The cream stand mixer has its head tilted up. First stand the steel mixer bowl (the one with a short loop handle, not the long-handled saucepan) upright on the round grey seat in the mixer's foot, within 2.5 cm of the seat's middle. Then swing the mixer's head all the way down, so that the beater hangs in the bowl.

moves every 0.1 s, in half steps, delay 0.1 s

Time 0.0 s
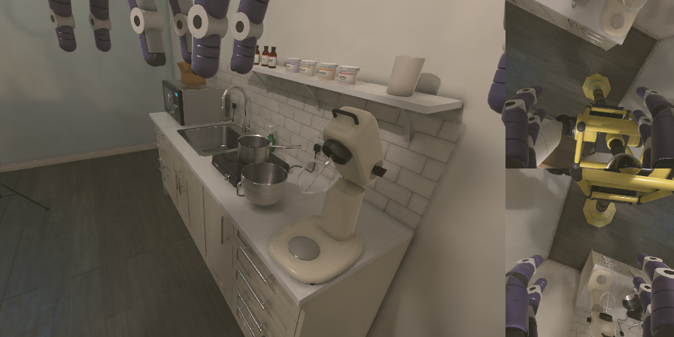C528 R517505305500600500418500557202t529383735i529616735m471616735r471384735e532479203 L450505355500600500582500443202t529617735i529383734m471383734r471617734e347479354

hold
Lt500502499i500498499m500498499r500502499
Lt500511493i500489494m500489494r500511494
Lt500521485i500478487m500478487r500522487
Lt500525481i500473483m500473483r500527483
Lt500520485i500479486m500479486r500521486
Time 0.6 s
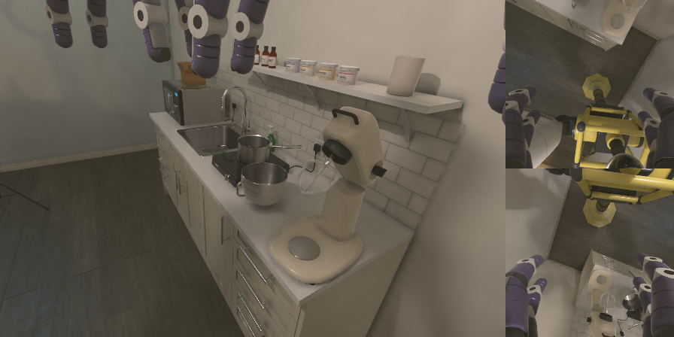C528 R517505305500600500418500557202t529383735i529616735m471616735r471384735e532479203 L450505355500600500582500443202t529633724i529368726m471368726r471632726e347479354

Lt500510492
Lt500504496
Lt500500499
hold
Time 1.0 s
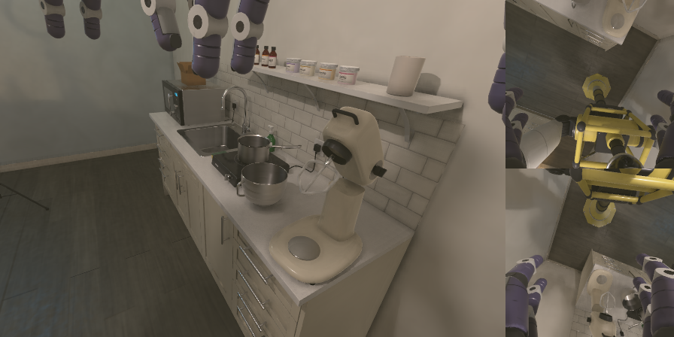C528 R517505305500600500418500557202t529383735i529616735m471616735r471384735e532479203 L450505355500600500582500443202t529648712i529352715m471352715r471648715e347479354

L505510512502500499500t500499500e498508520
L511526528505502495500t500498501i500501500m500501500r500499500e493524554
L519546549509504490500e485532566
L527558566510506486500e475532557
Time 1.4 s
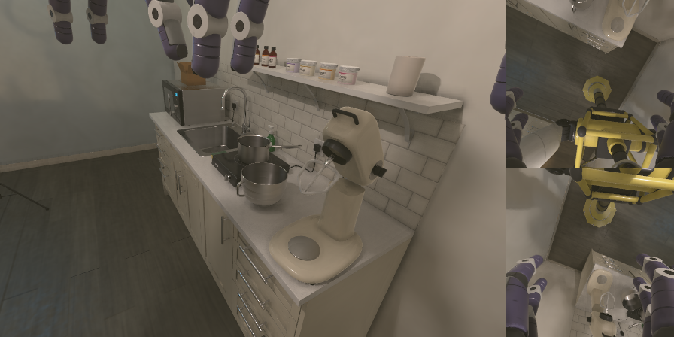C528 R517505305500600500418500558202t529383735i529616735m471616735r471384735e532479203 L453510361503600505581500442202t529646712i529353715m471353715r471647715e346482362

L530562571513508485500t500498501i500502501m500503501r500497501e470532554
L533568574513506483500t500495503i500508505m500508505r500492505e469542572
L533572574516506482500t500498501i500504502m500504502r500496502e466546569
L530570575516506482500t500494503i500510505m500510505r500490505e461542555
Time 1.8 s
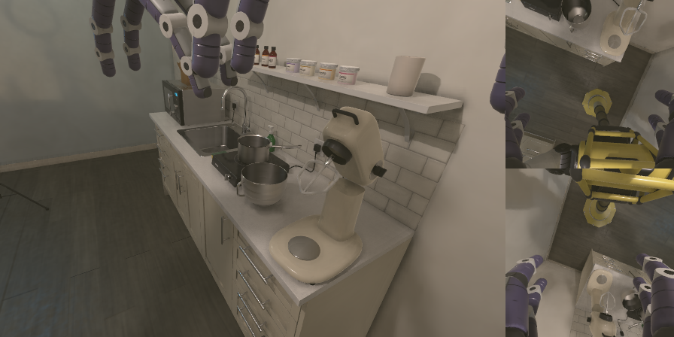C528 R517505304500600500418500557202t529383735i529616735m471616735r471384735e532479203 L459522374512599512579498438202t529643714i529357718m471358718r471642718e343488372

L529568575516508482500t500501499i500501500m500501500r500499500e465552565
L530566575516508482500t500494505i500509504m500508504r500492504e467558572
L531570580516508482500t500496503i500505502m500504502r500496502
L533574580516506482500t500503499i500496498m500496498r500504498
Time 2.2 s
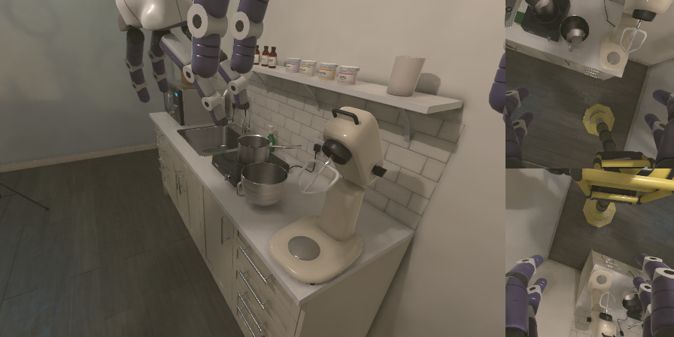C528 R517505305500600500418500557202t529383735i529616735m471616735r471384735e532479203 L466537391524595522575496434202t529639717i529364721m471364721r471636721e338498385

L533576580516506482500t500504499i500493496m500493496r500507496
L533576582516506480500t500502501i500494497m500495497r500505497e461550543
L532574584516508480500t500499502e459552540
L528566577516508482500t500498502i500501501m500501501e460552537
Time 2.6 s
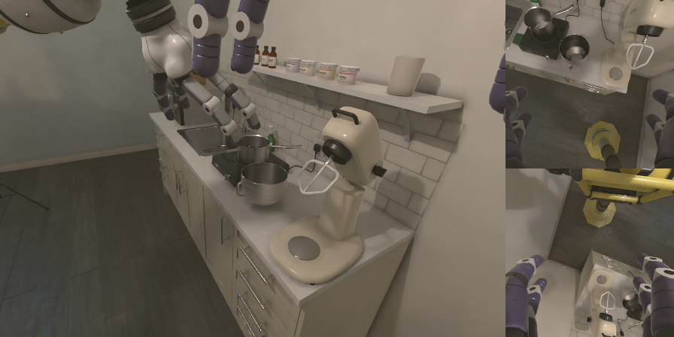C528 R517505305500600500418500557202t529383735i529616735m471616735r471384735e532479203 L474553408535589530571495430202t529641718i529360718m471360718r471640718e332508395

L525566572516508482500e462554537
L526570570516506480500t500498501i500502501m500502501r500498501e460556537
L527572574516506480500t500499501e463558535
L529572575516508482500t500499501i500502501m500502501r500499501e469558535
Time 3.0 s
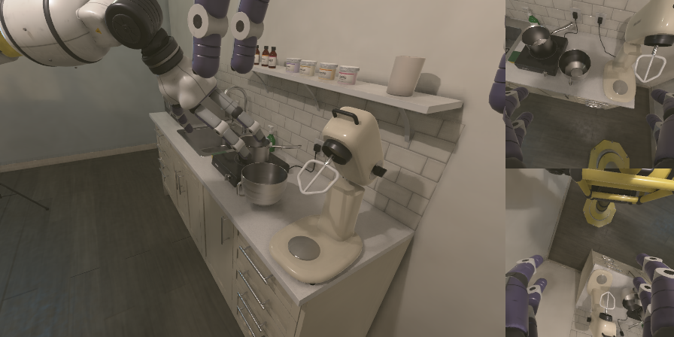C528 R517505305500600500418500557202t529383735i529616735m471616735r471384735e532479203 L481566424547580537567495426202t529639719i529361719m471361719r471639719e326518403

L531574580516508482500t500498501i500504502m500503502r500498501e473560536
L532572578516506480500t500495502i500510505m500509505r500492504e476560535
L530576577516506480500t500498501i500503501m500502501r500497501e476564533
L527574574516508480500t500494503i500508504m500508504r500491505e477564531
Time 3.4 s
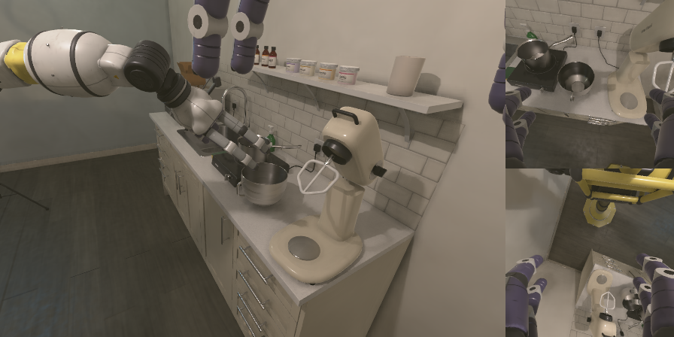C528 R517505305500600500418500557202t529383735i529616735m471616735r471384735e532479203 L488581440557570542563495422202t529635721i529367722m471367723r471634721e323529410

L524578576518508482500t500501500i500499500m500501500r500500501
L526574576518508480500t500494503i500510505m500511505r500490505
L527574579516506480500t500501500i500498500m500499500r500501500
L531572580516506480500t500493503i500510504m500510504r500489504e496568530
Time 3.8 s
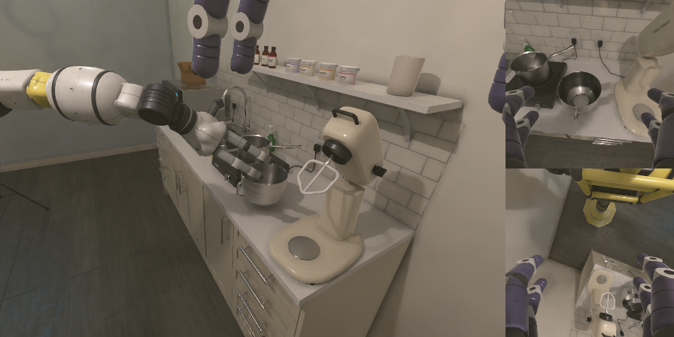C528 R517505305500600500418500557202t529383735i529616735m471616735r471384735e532479203 L495596456567558546558497419202t529632723i529372725m471373725r471628725e320542417

L530572577516506482500t500502500i500496499m500495498r500503499e502566528
L528568570515506484500t500495502i500507503m500506502r500493503e502568528
L519556555513506485500t500502499i500496498m500495498r500505498e500564523
L514544546510504488500t500503499i500493497m500492497r500508497
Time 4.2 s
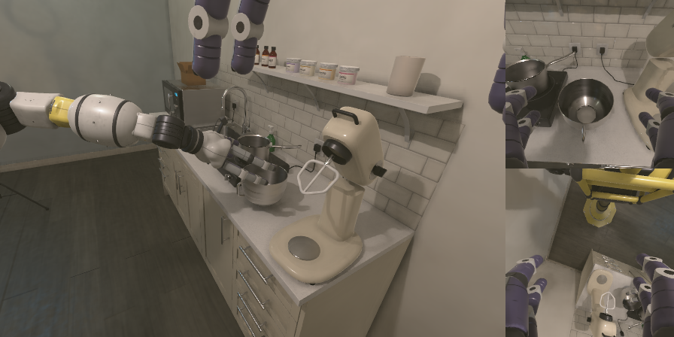C528 R517505305500600500418500557202t529383735i529616735m471616735r471384735e532479203 L502610471575546548554499416202t529629724i529375727m471375726r471625726e322554422

L507528527507502491500
L504512514
Lt500501500
hold
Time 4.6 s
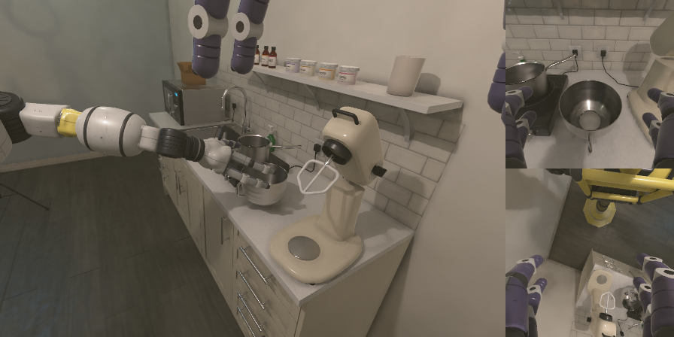C528 R517505305500600500418500557202t529383735i529616735m471616735r471384735e532479203 L504614476578541548553500415202t529634723i529367723m471366723r471634723e322562425

hold
L509516507
L521540514
L531564521e539528517
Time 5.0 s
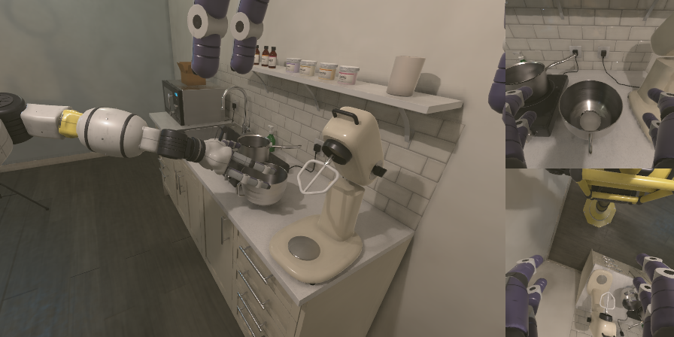C528 R517505305500600500418500557202t529383735i529616735m471616735r471384735e532479203 L504616477577541548553500415202t529634723i529366723m471366723r471634723e323562425

L537576523e542538520
L535572523e545538519
L530560519e533538516
L523548515e528532512
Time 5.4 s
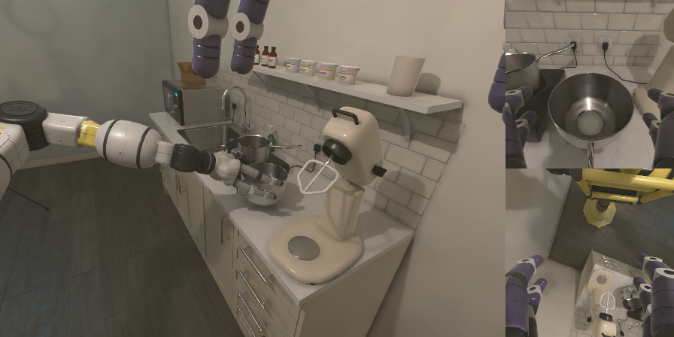C528 R517505305500600500418500557202t529383735i529616735m471616735r471384735e532479203 L512631481577541548553500415202t529634723i529366723m471366723r471634723e332568429

L520540512e524524509
L515528504e515518506
L506512502
hold
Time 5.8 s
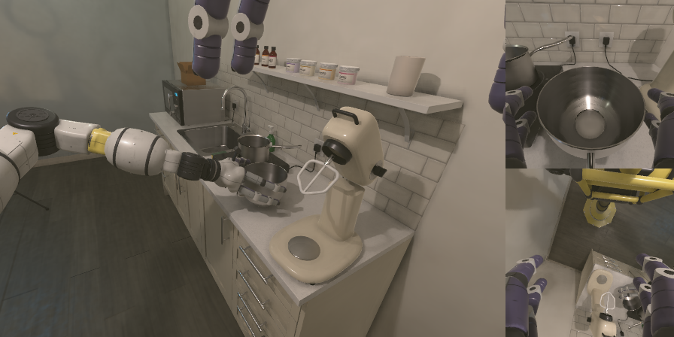C528 R517505305500600500418500557202t529383735i529616735m471616735r471384735e532479203 L516638483578541548553500415202t529634723i529366723m471366723r471634723e337573431

hold
Lt500498502m500500501r500499501
Lt500487509i500511508m500511508r500489508
hold
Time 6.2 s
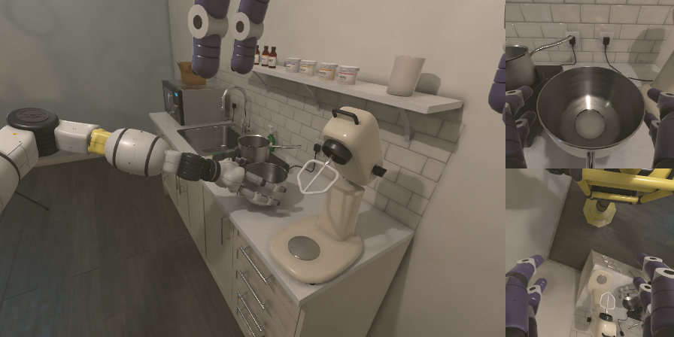C528 R517505305500600500418500557202t529383735i529616735m471616735r471384735e532479203 L516638483578541548553500415202t529633724i529367723m471366723r471634723e337574431

Lt500489507i500511508m500513508r500488508
Lt500493504i500512506m500512506r500488506
Lt500494503i500512504m500511504r500488504
Lt500494501i500512502m500510502r500489502
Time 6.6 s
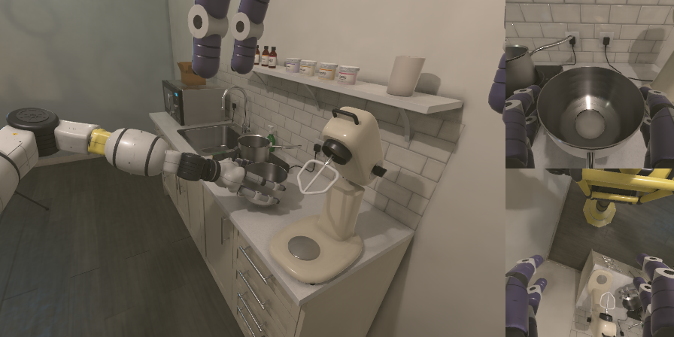C528 R517505305500600500418500557202t529383735i529616735m471616735r471384735e532479203 L516638483577541548553500415202t529618734i529381733m471382733r471618733e337574431

Lt500494501i500513501m500514501r500487501
Lt500494500i500512500m500512500r500488500
Lt500505498i500501500m500500501r500500501
Lt500499501i500511504m500505503r500493503
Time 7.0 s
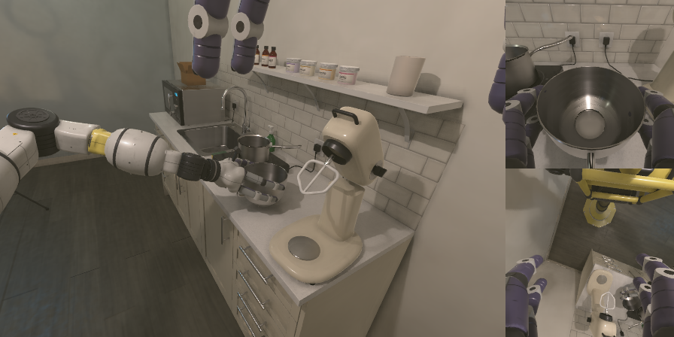C528 R517505305500600500418500558202t529383735i529616735m471616735r471384735e532479203 L516638483578541548553500415195t529613734i529392733m471397735r471606734e337574431

Lt500491504i500521506m500516505r500482505
Lt500485505i500527506m500525505r500474505
Li500527505m500519503
Lm500519503
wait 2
L502498501
L502480501
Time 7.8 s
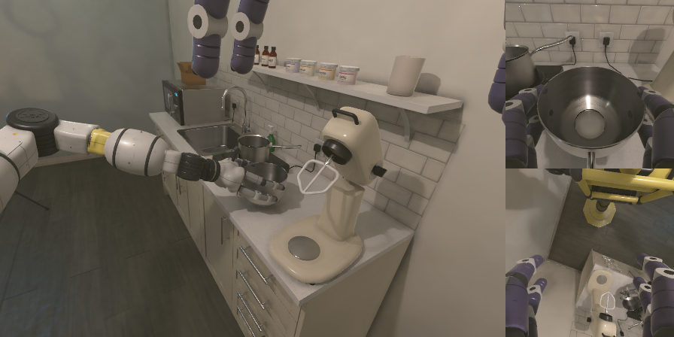C528 R517505305500600500418500557202t529383735i529616735m471616735r471384735e532479203 L516638483578541548553500415195t529614735i529393735m471399737r471605736e337574431

L504458501
L506432493e503454490
L507422481e503448488
L511434462e507460491
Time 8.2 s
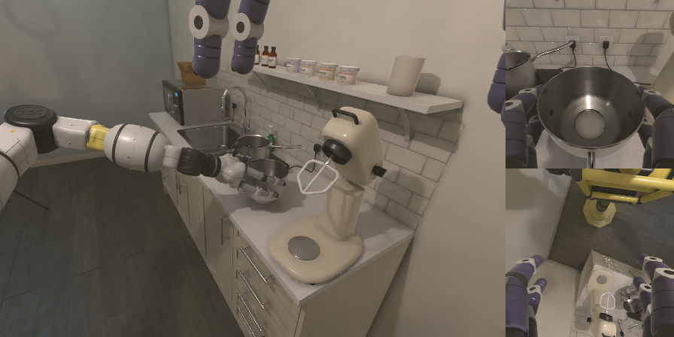C528 R517505305500600500418500558202t529383735i529616735m471616735r471384735e532479203 L516631483578541548553500415195t529614735i529393735m471399737r471605736e337570430

L514460450e512474495
L513484462e509490498
Le502502501
hold
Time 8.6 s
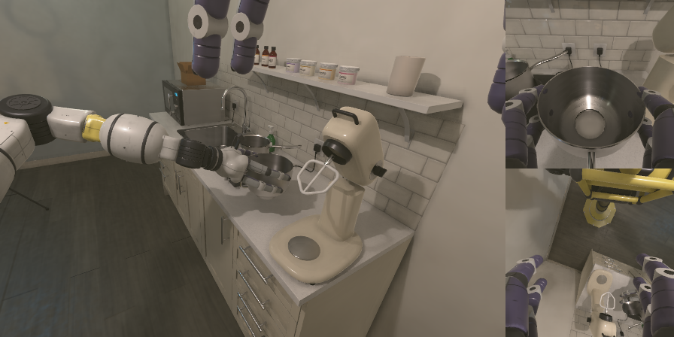C528 R517505305500600500418500557202t529383735i529616735m471616735r471384735e532479203 L519622475577541549553500415195t529614735i529393735m471399737r471605736e338564429

hold
L502498471
L507500440e504502501
L515502413e514498502
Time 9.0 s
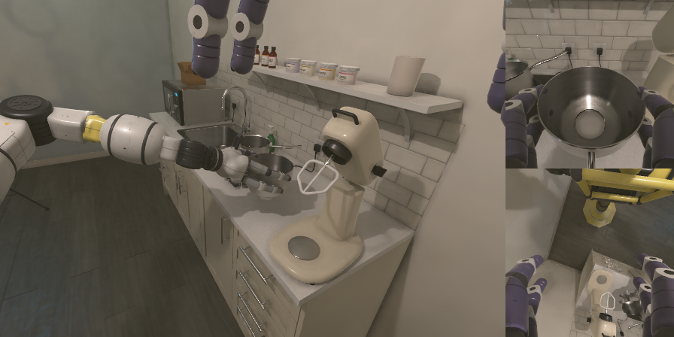C528 R517505305500600500418500557202t529383735i529616735m471616735r471384735e532479203 L519622474577541548553500415195t529614735i529393735m471399737r471605736e338564429

L519502404e524498503
L521502396e532496503
L520502393e537494502
L526500395e548490501
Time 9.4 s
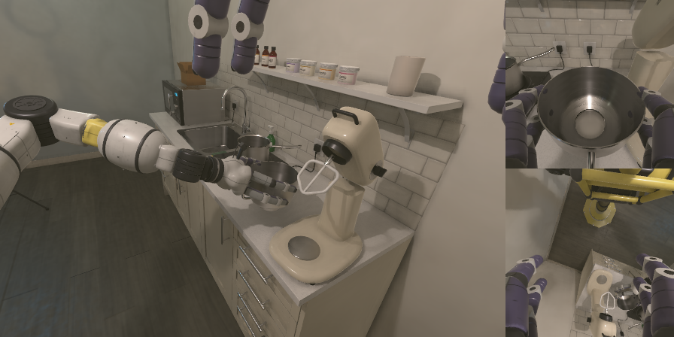C528 R517505305500600500418500557202t529383735i529616735m471616735r471384735e532479203 L522623455577541549553500416195t529614735i529393735m471399737r471605736e342564430

L533502399e558488500
L543502402e573488498
L548502404e580486496
L555500410e590486492
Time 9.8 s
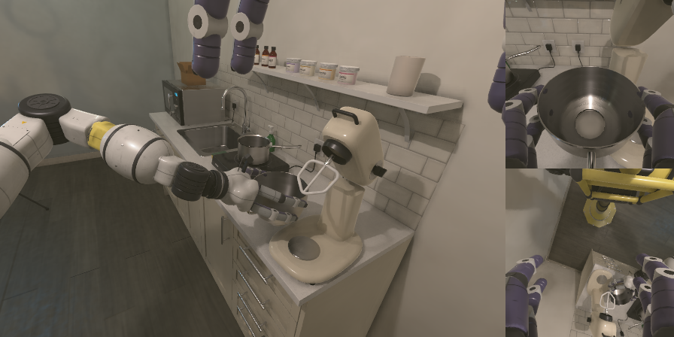C528 R517505305500600500418500557202t529383735i529616735m471616735r471384735e532479203 L528624434577541549554500416195t529614735i529393735m471399737r471605736e354562430

L559498409e593484489
L563498412e598486484
L560500420e592490483
L550510433e577498485
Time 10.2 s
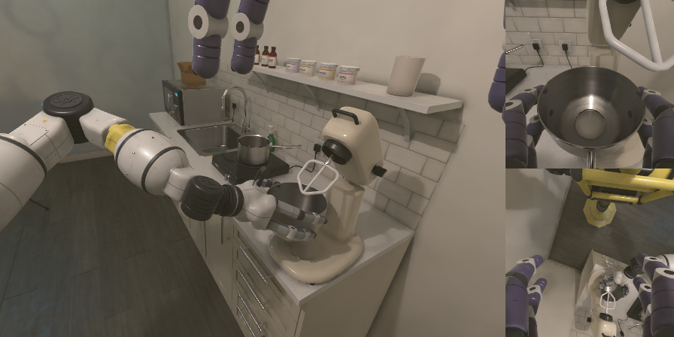C528 R517505305500600500418500557202t529383735i529616735m471616735r471384735e532479203 L541624413577541549554500416195t529614735i529393735m471399737r471605736e379559426

L535516452e557506489
L515520475501504498500e526512497
L503518490501504498500
L496512499
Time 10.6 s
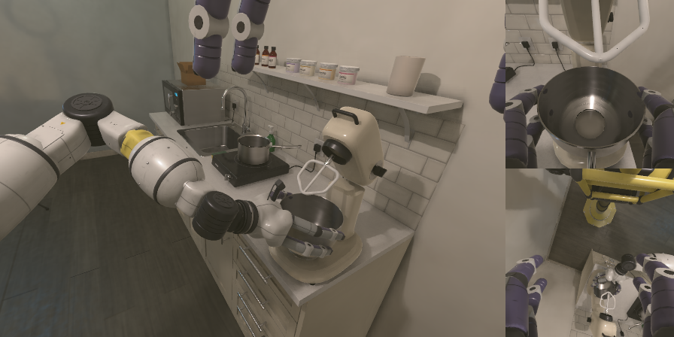C528 R517505305500600500418500557202t529383735i529616735m471616735r471384735e532479203 L548628405577541549553500415195t530614735i529393735m471399737r471605736e387560425

hold
hold
L496510499499500502500t500491503i500520505m500514503r500481504
L494508498t500497501i500507502m500505501r500494502
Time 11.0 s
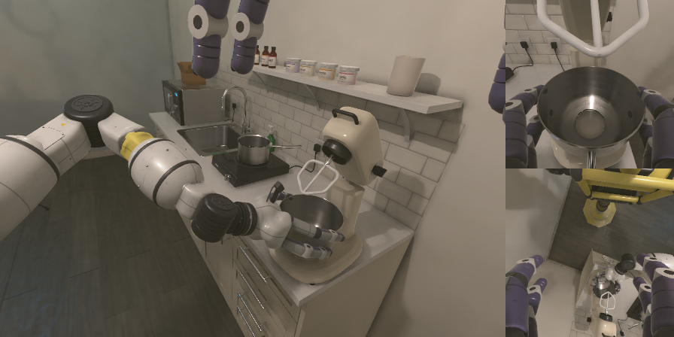C528 R517505305500600500418500557202t529383735i529616735m471616735r471384735e532479203 L548628404578540548553500415195t530614735i529393735m471399737r471605736e387560425

L493506496t500501500i500499500m500499500r500501500
L491504495t500503500i500497500m500497500r500503500
L475494485t500505500i500496500m500495500r500505500
L457478475t500509495i500482494m500480494r500518494
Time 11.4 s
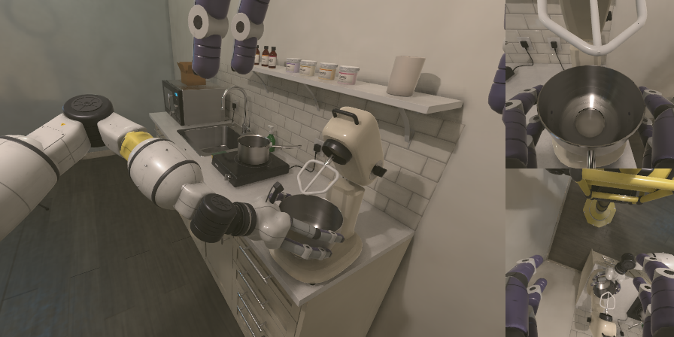C528 R517505305500600500418500557202t529383735i529616735m471616735r471384735e532479203 L547628404578541548553500415200t530616735i529391735m471398737r471607736e387560425

L436464461t500510494i500484494m500480493e463470498
L424456451t500493501i500508501m500503499r500494500e458458494
L423446449504504507500t500476504i500510504m500516502r500492503e451444488
L431432451511510513500t500477504i500507504m500507502r500494503e445428480
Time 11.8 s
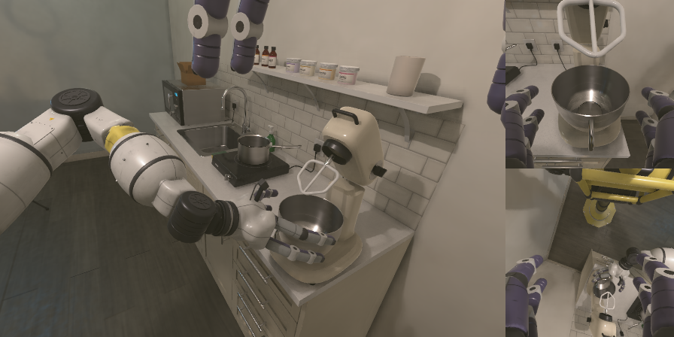C528 R517505305500600500418500557202t529383735i529616735m471616735r471384735e532479203 L535621396578540548552500415202t530623731i529378731m471381732r471620732e379555425

L448420464517514521500t500488501i500509501m500510500r500489501e444416471
L464414473520518524500i500513500m500512500r500487500e443410465
L480416484520520526500t500499500i500512500m500512500e446414462
L486422490520522526500t500497500i500511500m500512500r500489500e451422459
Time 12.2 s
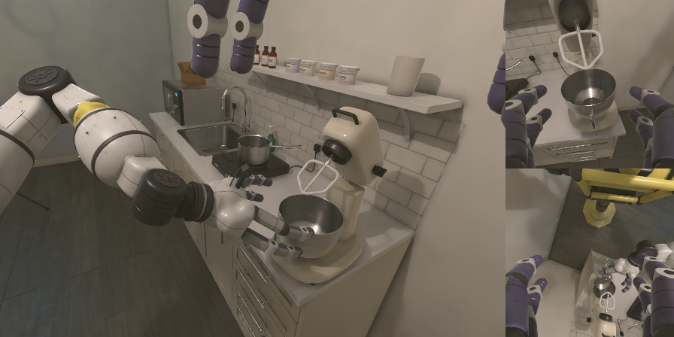C528 R517505305500600500418500557202t529383735i529616735m471616735r471384735e532479203 L523606388578544545542516411180t530601735i529395735m471400735r471603735e367540420

L489422495521522527500t500495500i500512500m500512500r500488500
L491422495520520526500t500494500i500512500m500512500r500488500
L497418497520520524500t500492500i500512500m500512500r500488500
L504420499520520524500t500492500i500512500m500512500r500488500e479448463
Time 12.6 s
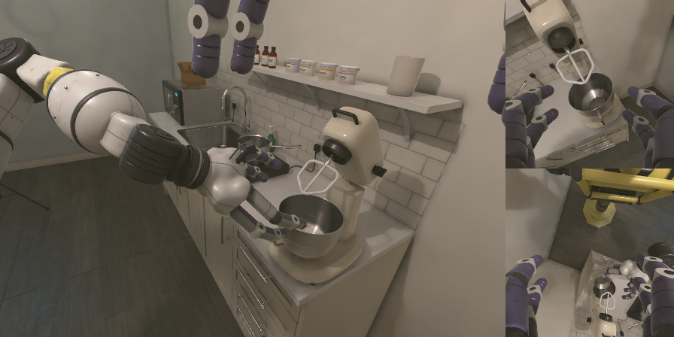C528 R517505305500600500418500557202t529383735i529616735m471616735r471384735e532479203 L520590386576551540523537410160t530595735i529410735m471415734r471589735e357526413

L507424504520520524500t500492500i500512500m500512500r500488500e487454465
L510424507520520524500t500491500i500512500m500512500r500488500e497460468
L516422511520522524500t500490500i500512500m500512500r500488500e506466473
L521422512521520523500t500490500i500512500m500512500r500488500e517470476
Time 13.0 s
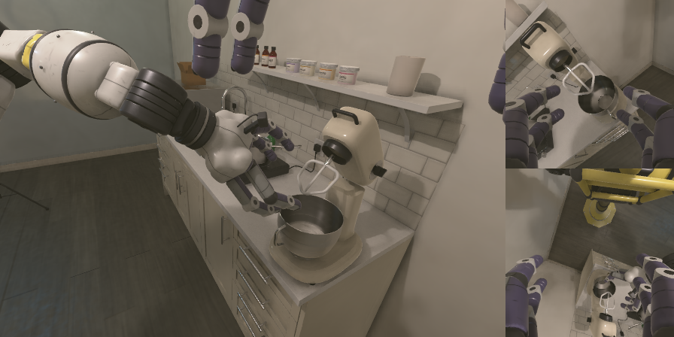C528 R517505305500600500418500558202t529383735i529616735m471616735r471384735e532479203 L521574387572559537501553415135t530585735i529424734m471429734r471575735e354516406

L530420519521520523500t500490500i500512500m500512500r500488500e530472475
L537420523523520523500t500490500i500512500m500512500r500488500
L544422529521520523500t500490500i500512500m500512500r500488500
L551422533523520521500t500489500i500512500m500512500r500488500
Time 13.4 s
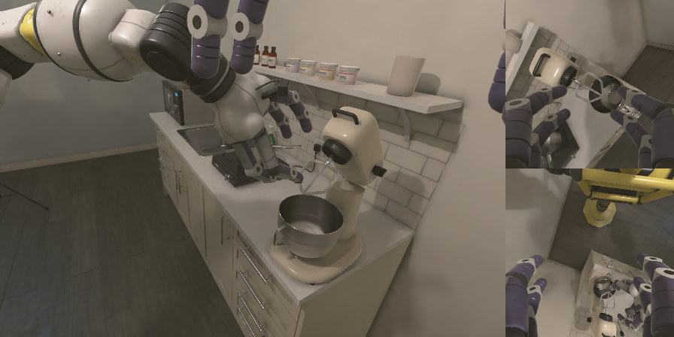C528 R517505305500600500418500557202t529383735i529616735m471616735r471384735e532479203 L527558390567566535477563426107t530572735i529439734m471444734r471560735e360511401

L558422537523520521500t500488500i500512500m500512500r500488500
L566418540524518519500t500488500i500512500m500512500r500488500e581478463
L566418540524516519500t500488500i500512500m500512500r500488500e583478457
L560420538522516517500t500487500i500512500m500512500r500488500e584480455
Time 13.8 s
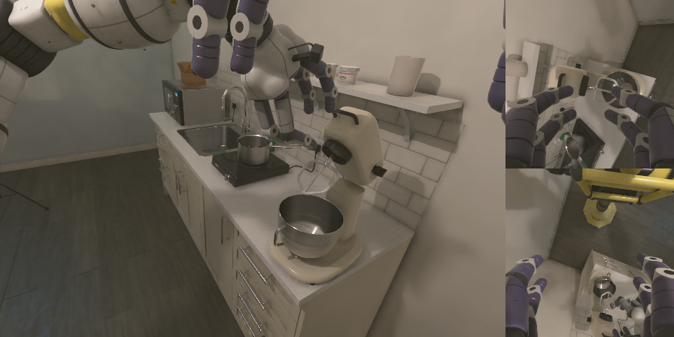C528 R517505305500600500418500557202t529383735i529616735m471616735r471384735e531479203 L538541397560572534454566441078t530557735i529453735m471458734r471546735e376507395

L550432535521514514500t500487500i500512500m500505500r500488500
L539448532518510509500t500487500i500511500m500505500r500495500
L524472519t500487500i500505500m500503500r500495500
L508488509t500498500m500502500r500498500
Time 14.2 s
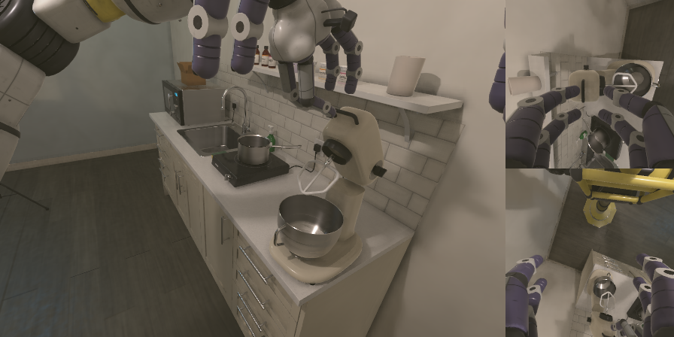C528 R517505305500600500418500557202t529383735i529616735m471616735r471384735e532479203 L548527404554576535438565456047t530540735i529468735m471468735r471532735e393505387

Lt500495498i500509498m500510498r500489498
L498500501505498497500t500495500i500502500m500501500r500498500
Lt500492498i500508497m500507497r500493497
L505504504t500487496i500515494m500515494r500485494
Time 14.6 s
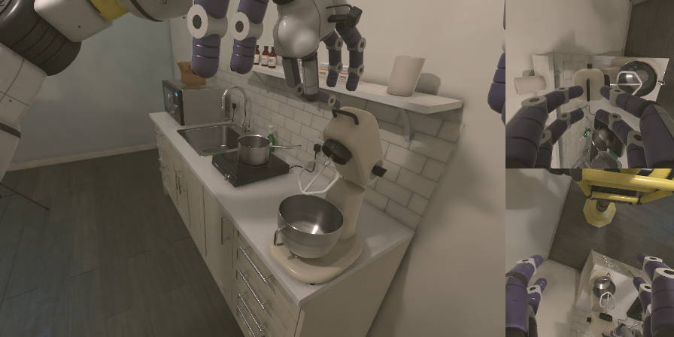C528 R517505305500600500418500557202t529383735i529616735m471616735r471384735e532479203 L549526405555575538439567457032t530532734i529474734m471475734r471526734e394505386

L521522514t500499500i500497501m500497501r500503501
L537544525500498500500
L548556530
L544550529501498498500
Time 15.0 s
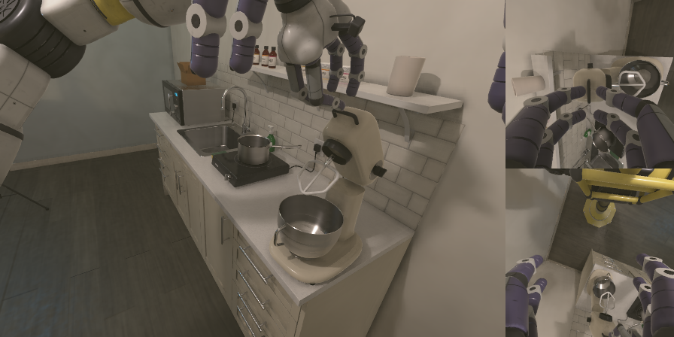C528 R516505305500600500418500557202t529383735i529616735m471616735r471384735e532479203 L553530408554575538439567457026t530527733i529476733m471476733r471525733e397507387

L533542524
L522532517t500496500i500505500m500504500r500495500
L514520510i500505500r500495500
L507510504i500505500m500505500r500495500
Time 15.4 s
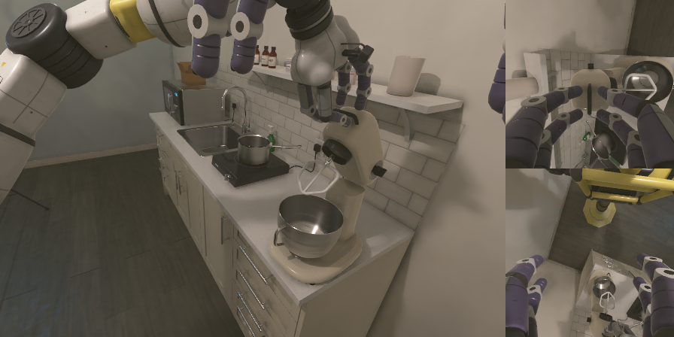C528 R516505305500600500418500557202t529383735i529616735m471616735r471384735e532479203 L560539413554574539440567456030t530528734i529472734m471472734r471528735e403511388

L502504501t500496500i500505500m500505500r500495500
Li500505500m500504500r500495500
L499502502t500496500i500505500m500505500r500495500
Lt500496500i500505500m500505500r500495500
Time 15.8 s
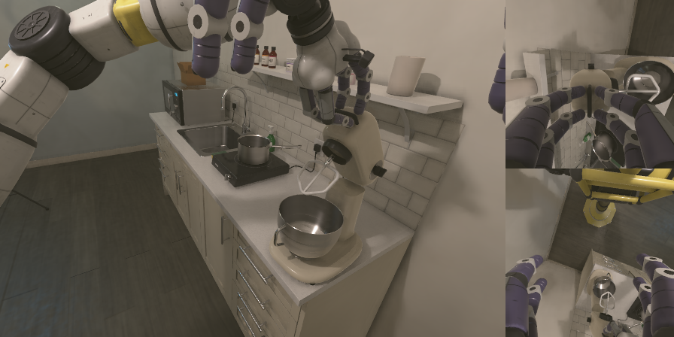C528 R517505305500600500418500557202t529383735i529616735m471616735r471384735e532479203 L561541414555574539440567457016t530521734i529480735m471479734r471520735e403512389

L502502501i500505500m500505500r500495500
L502502501t500496501i500499500m500505500r500495500
Lt500496501i500499500m500501500r500500499
Lt500496500m500500499r500500499
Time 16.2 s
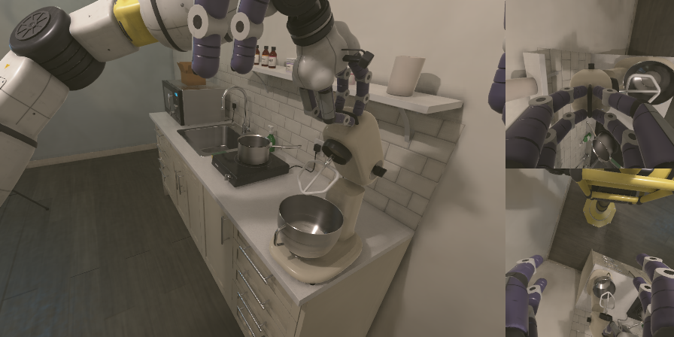C528 R517505305500600500418500557202t529383735i529616735m471616735r471384735e532479203 L562541414555574539440567457010t530518734i529482735m471483735r471517735e403512389

L501502502t500499499i500503499m500503499r500497499
Lt500493497i500513496m500513496r500487496
L498502499t500487494i500522491m500522491r500478491
L484514489503500497500t500482491i500527487m500528487r500472487e467490507
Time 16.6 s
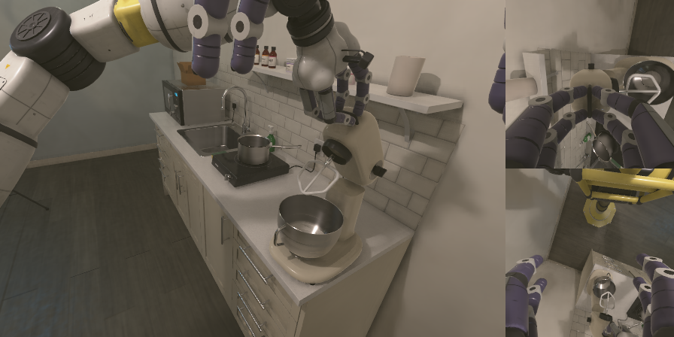C528 R517505305500600500418500557202t529383735i529616735m471616735r471384735e532479203 L562541414555574539440567457006t530515734i529483735m471485735r471516734e403512389

L465530476507500490500t500483492
L446548462510500486500r500474488
L438562455513500483500
L435572457513502483500i500526488
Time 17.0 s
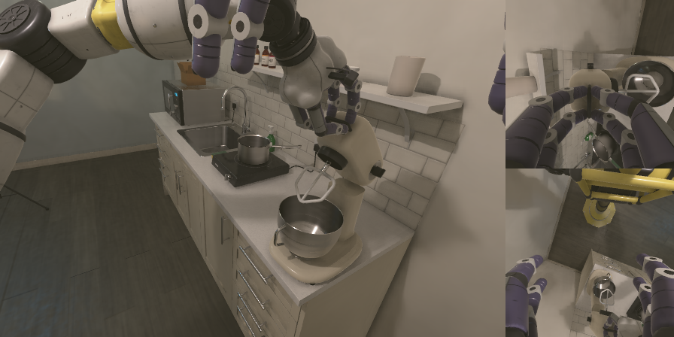C528 R517505305500600500418500557202t529383735i529616735m471616735r471384735e532479203 L555547409561566544447575461005t530514733i529483734m471485734r471514734e392510392

L435578459511502484500
L436584463510502486500
L438590468510500486500e447510518
L447594474510500486500e467516522
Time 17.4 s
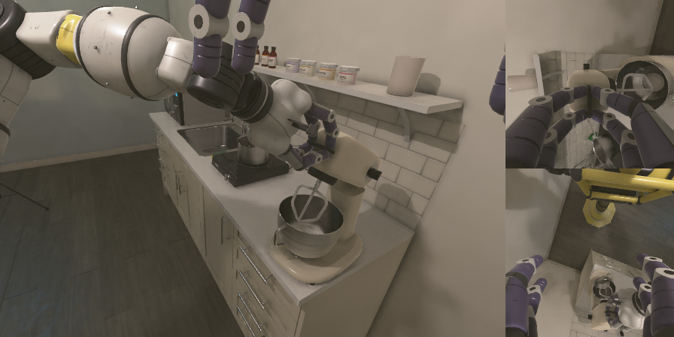C528 R517505304500600500418500558202t529383735i529616735m471616735r471384735e532479203 L543562400570550550459586471005t530514734i529484734m471485734r471515734e375509398

L450598477510500486500e484528529
L457594484510500486500e498534530
L463586490508500488500e509536527
L473568494507498491500
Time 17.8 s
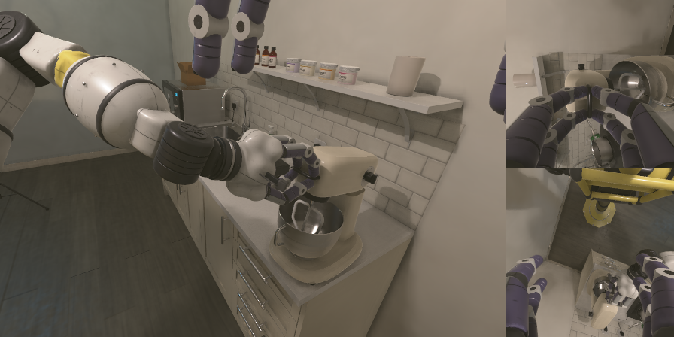C528 R517505305500600500418500557202t529383735i529616735m471616735r471384735e532479203 L535580394576535554471594480005t530515734i529484734m471485734r471515734e372514403

L478556498504498493500
L481544501503500497500
L484536504501500496500
L488528505501498496500t499482491i500524489m500525489
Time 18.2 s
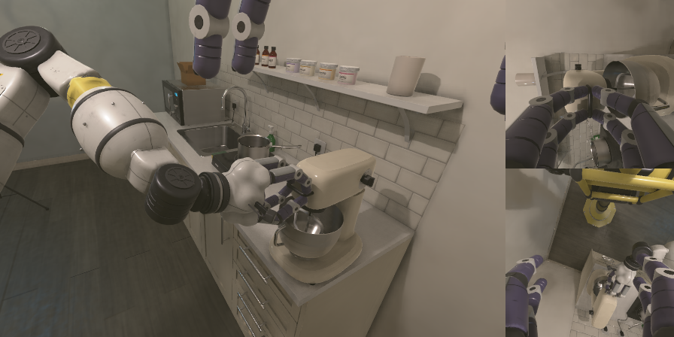C528 R517505305500600500418500557202t529383735i529616735m471616735r471384735e532479203 L532590392579527555477596485005t530515735i529485733m471486733r471516735e377521407

L490526505501498498500
L491514508
L493506509
hold
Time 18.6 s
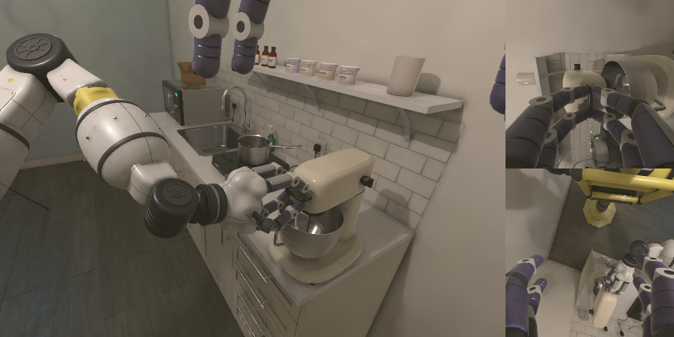C528 R517505304500600500418500557202t529383735i529616735m471616735r471384735e532479203 L532594391579525556480597486005t530515734i529485733m471486733r471516735e380524409

hold
L491504508t500486494i500518493m500519493r500478491
L490502505t500495498i500506498m500507498r500493497
L485502502t500501500i500499500m500499500r500501500
L480498498
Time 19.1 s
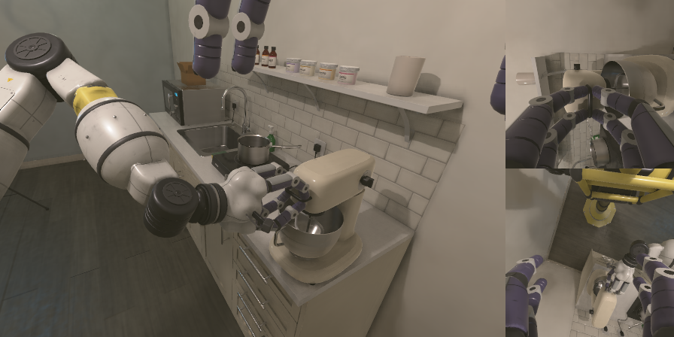C528 R517505304500600500418500558202t529383735i529616735m471616735r471384735e532479203 L531594391579525556479597486007t530516735i529484734m471485734r471516735e379524409

L463490483t500503500i500499499m500499499r500502500e473482492
L451476467497500503500t500501500i500501499m500502499r500501500e463470485
L447452460493500509500t500508500i500492500m500493500r500509500e443454473
L452430463489498516500t500506500i500493501m500493501r500507500
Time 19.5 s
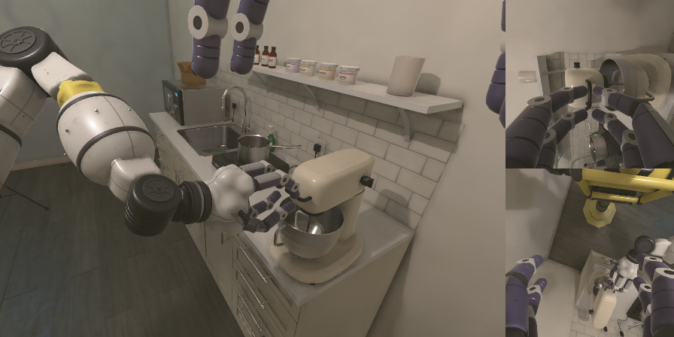C528 R517505305500600500418500557202t529383735i529616735m471616735r471384735e532479203 L523591387578527556478596484010t530518735i529483733m471484734r471518735e374521407

R499500502 L456418466485498523500t500516500i500481501m500481501r500517499
L459416469483500524500t500505500i500493501m500493501r500505500
L466426474484500520500t500513500i500485501m500485501r500514500
L474440480487500515500t500517500i500483500m500483500r500517500e454470470
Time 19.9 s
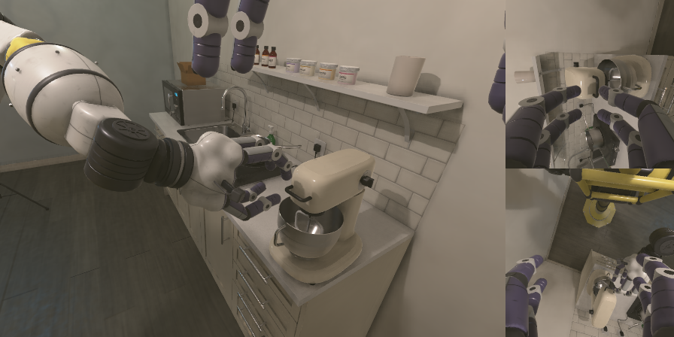C528 R517505305500600500418500558202t529383735i529616735m471616735r471384735e532479203 L513576380573543553465590475037t530531735i529468734m471470735r471531735e359510400

L487464488491500510500i500485500
R501500498
hold
hold
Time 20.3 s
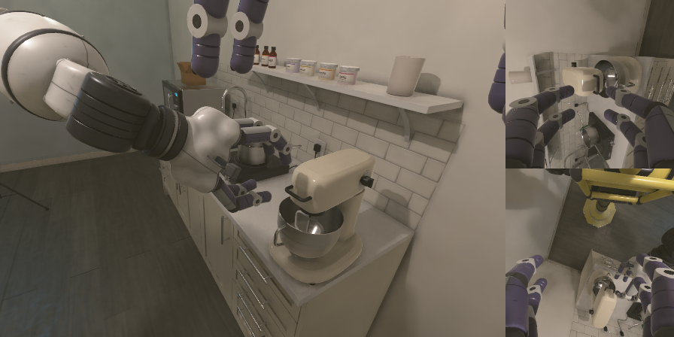C528 R517505305500600500418500557202t529383735i529616735m471616735r471384735e532479203 L511570378570551550459586470069t530548735i529453735m471453735r471547735e352506396

hold
hold
hold
L500500500
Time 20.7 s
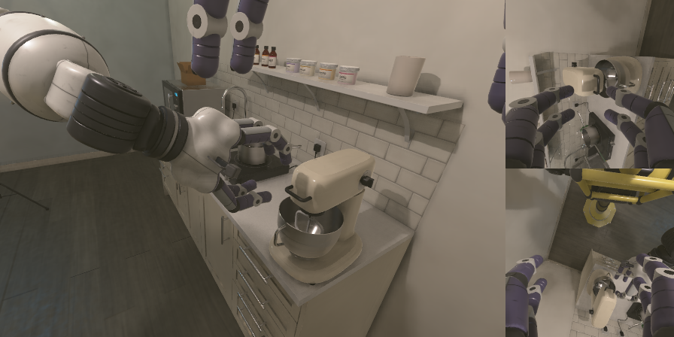C528 R517505305500600500418500557202t529383735i529616735m471616735r471384735e532479203 L511570378570550550459586470070t530548735i529453735m471453735r471548735e353506396

hold
hold
hold
hold
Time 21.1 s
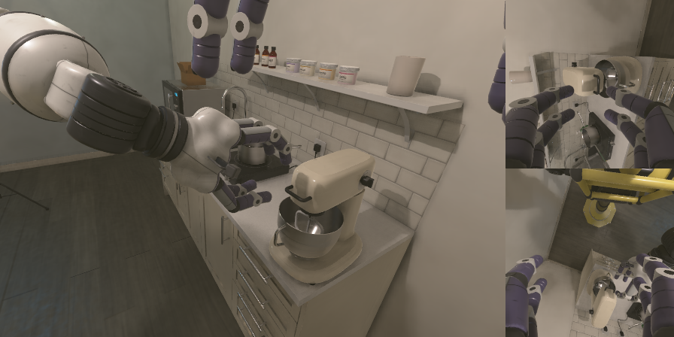C528 R517505305500600500418500557202t529383735i529616735m471616735r471384735e532479203 L511570378570550550459587470070t530548735i529453735m471453735r471548735e353506396

hold
hold
hold
hold
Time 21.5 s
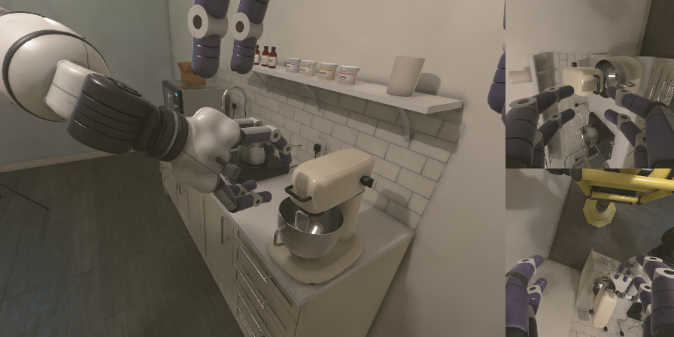C528 R517505305500600500418500557202t529383735i529616735m471616735r471384735e532479203 L511570378570550550459587470070t530548735i529453735m471453735r471548735e353506396

done
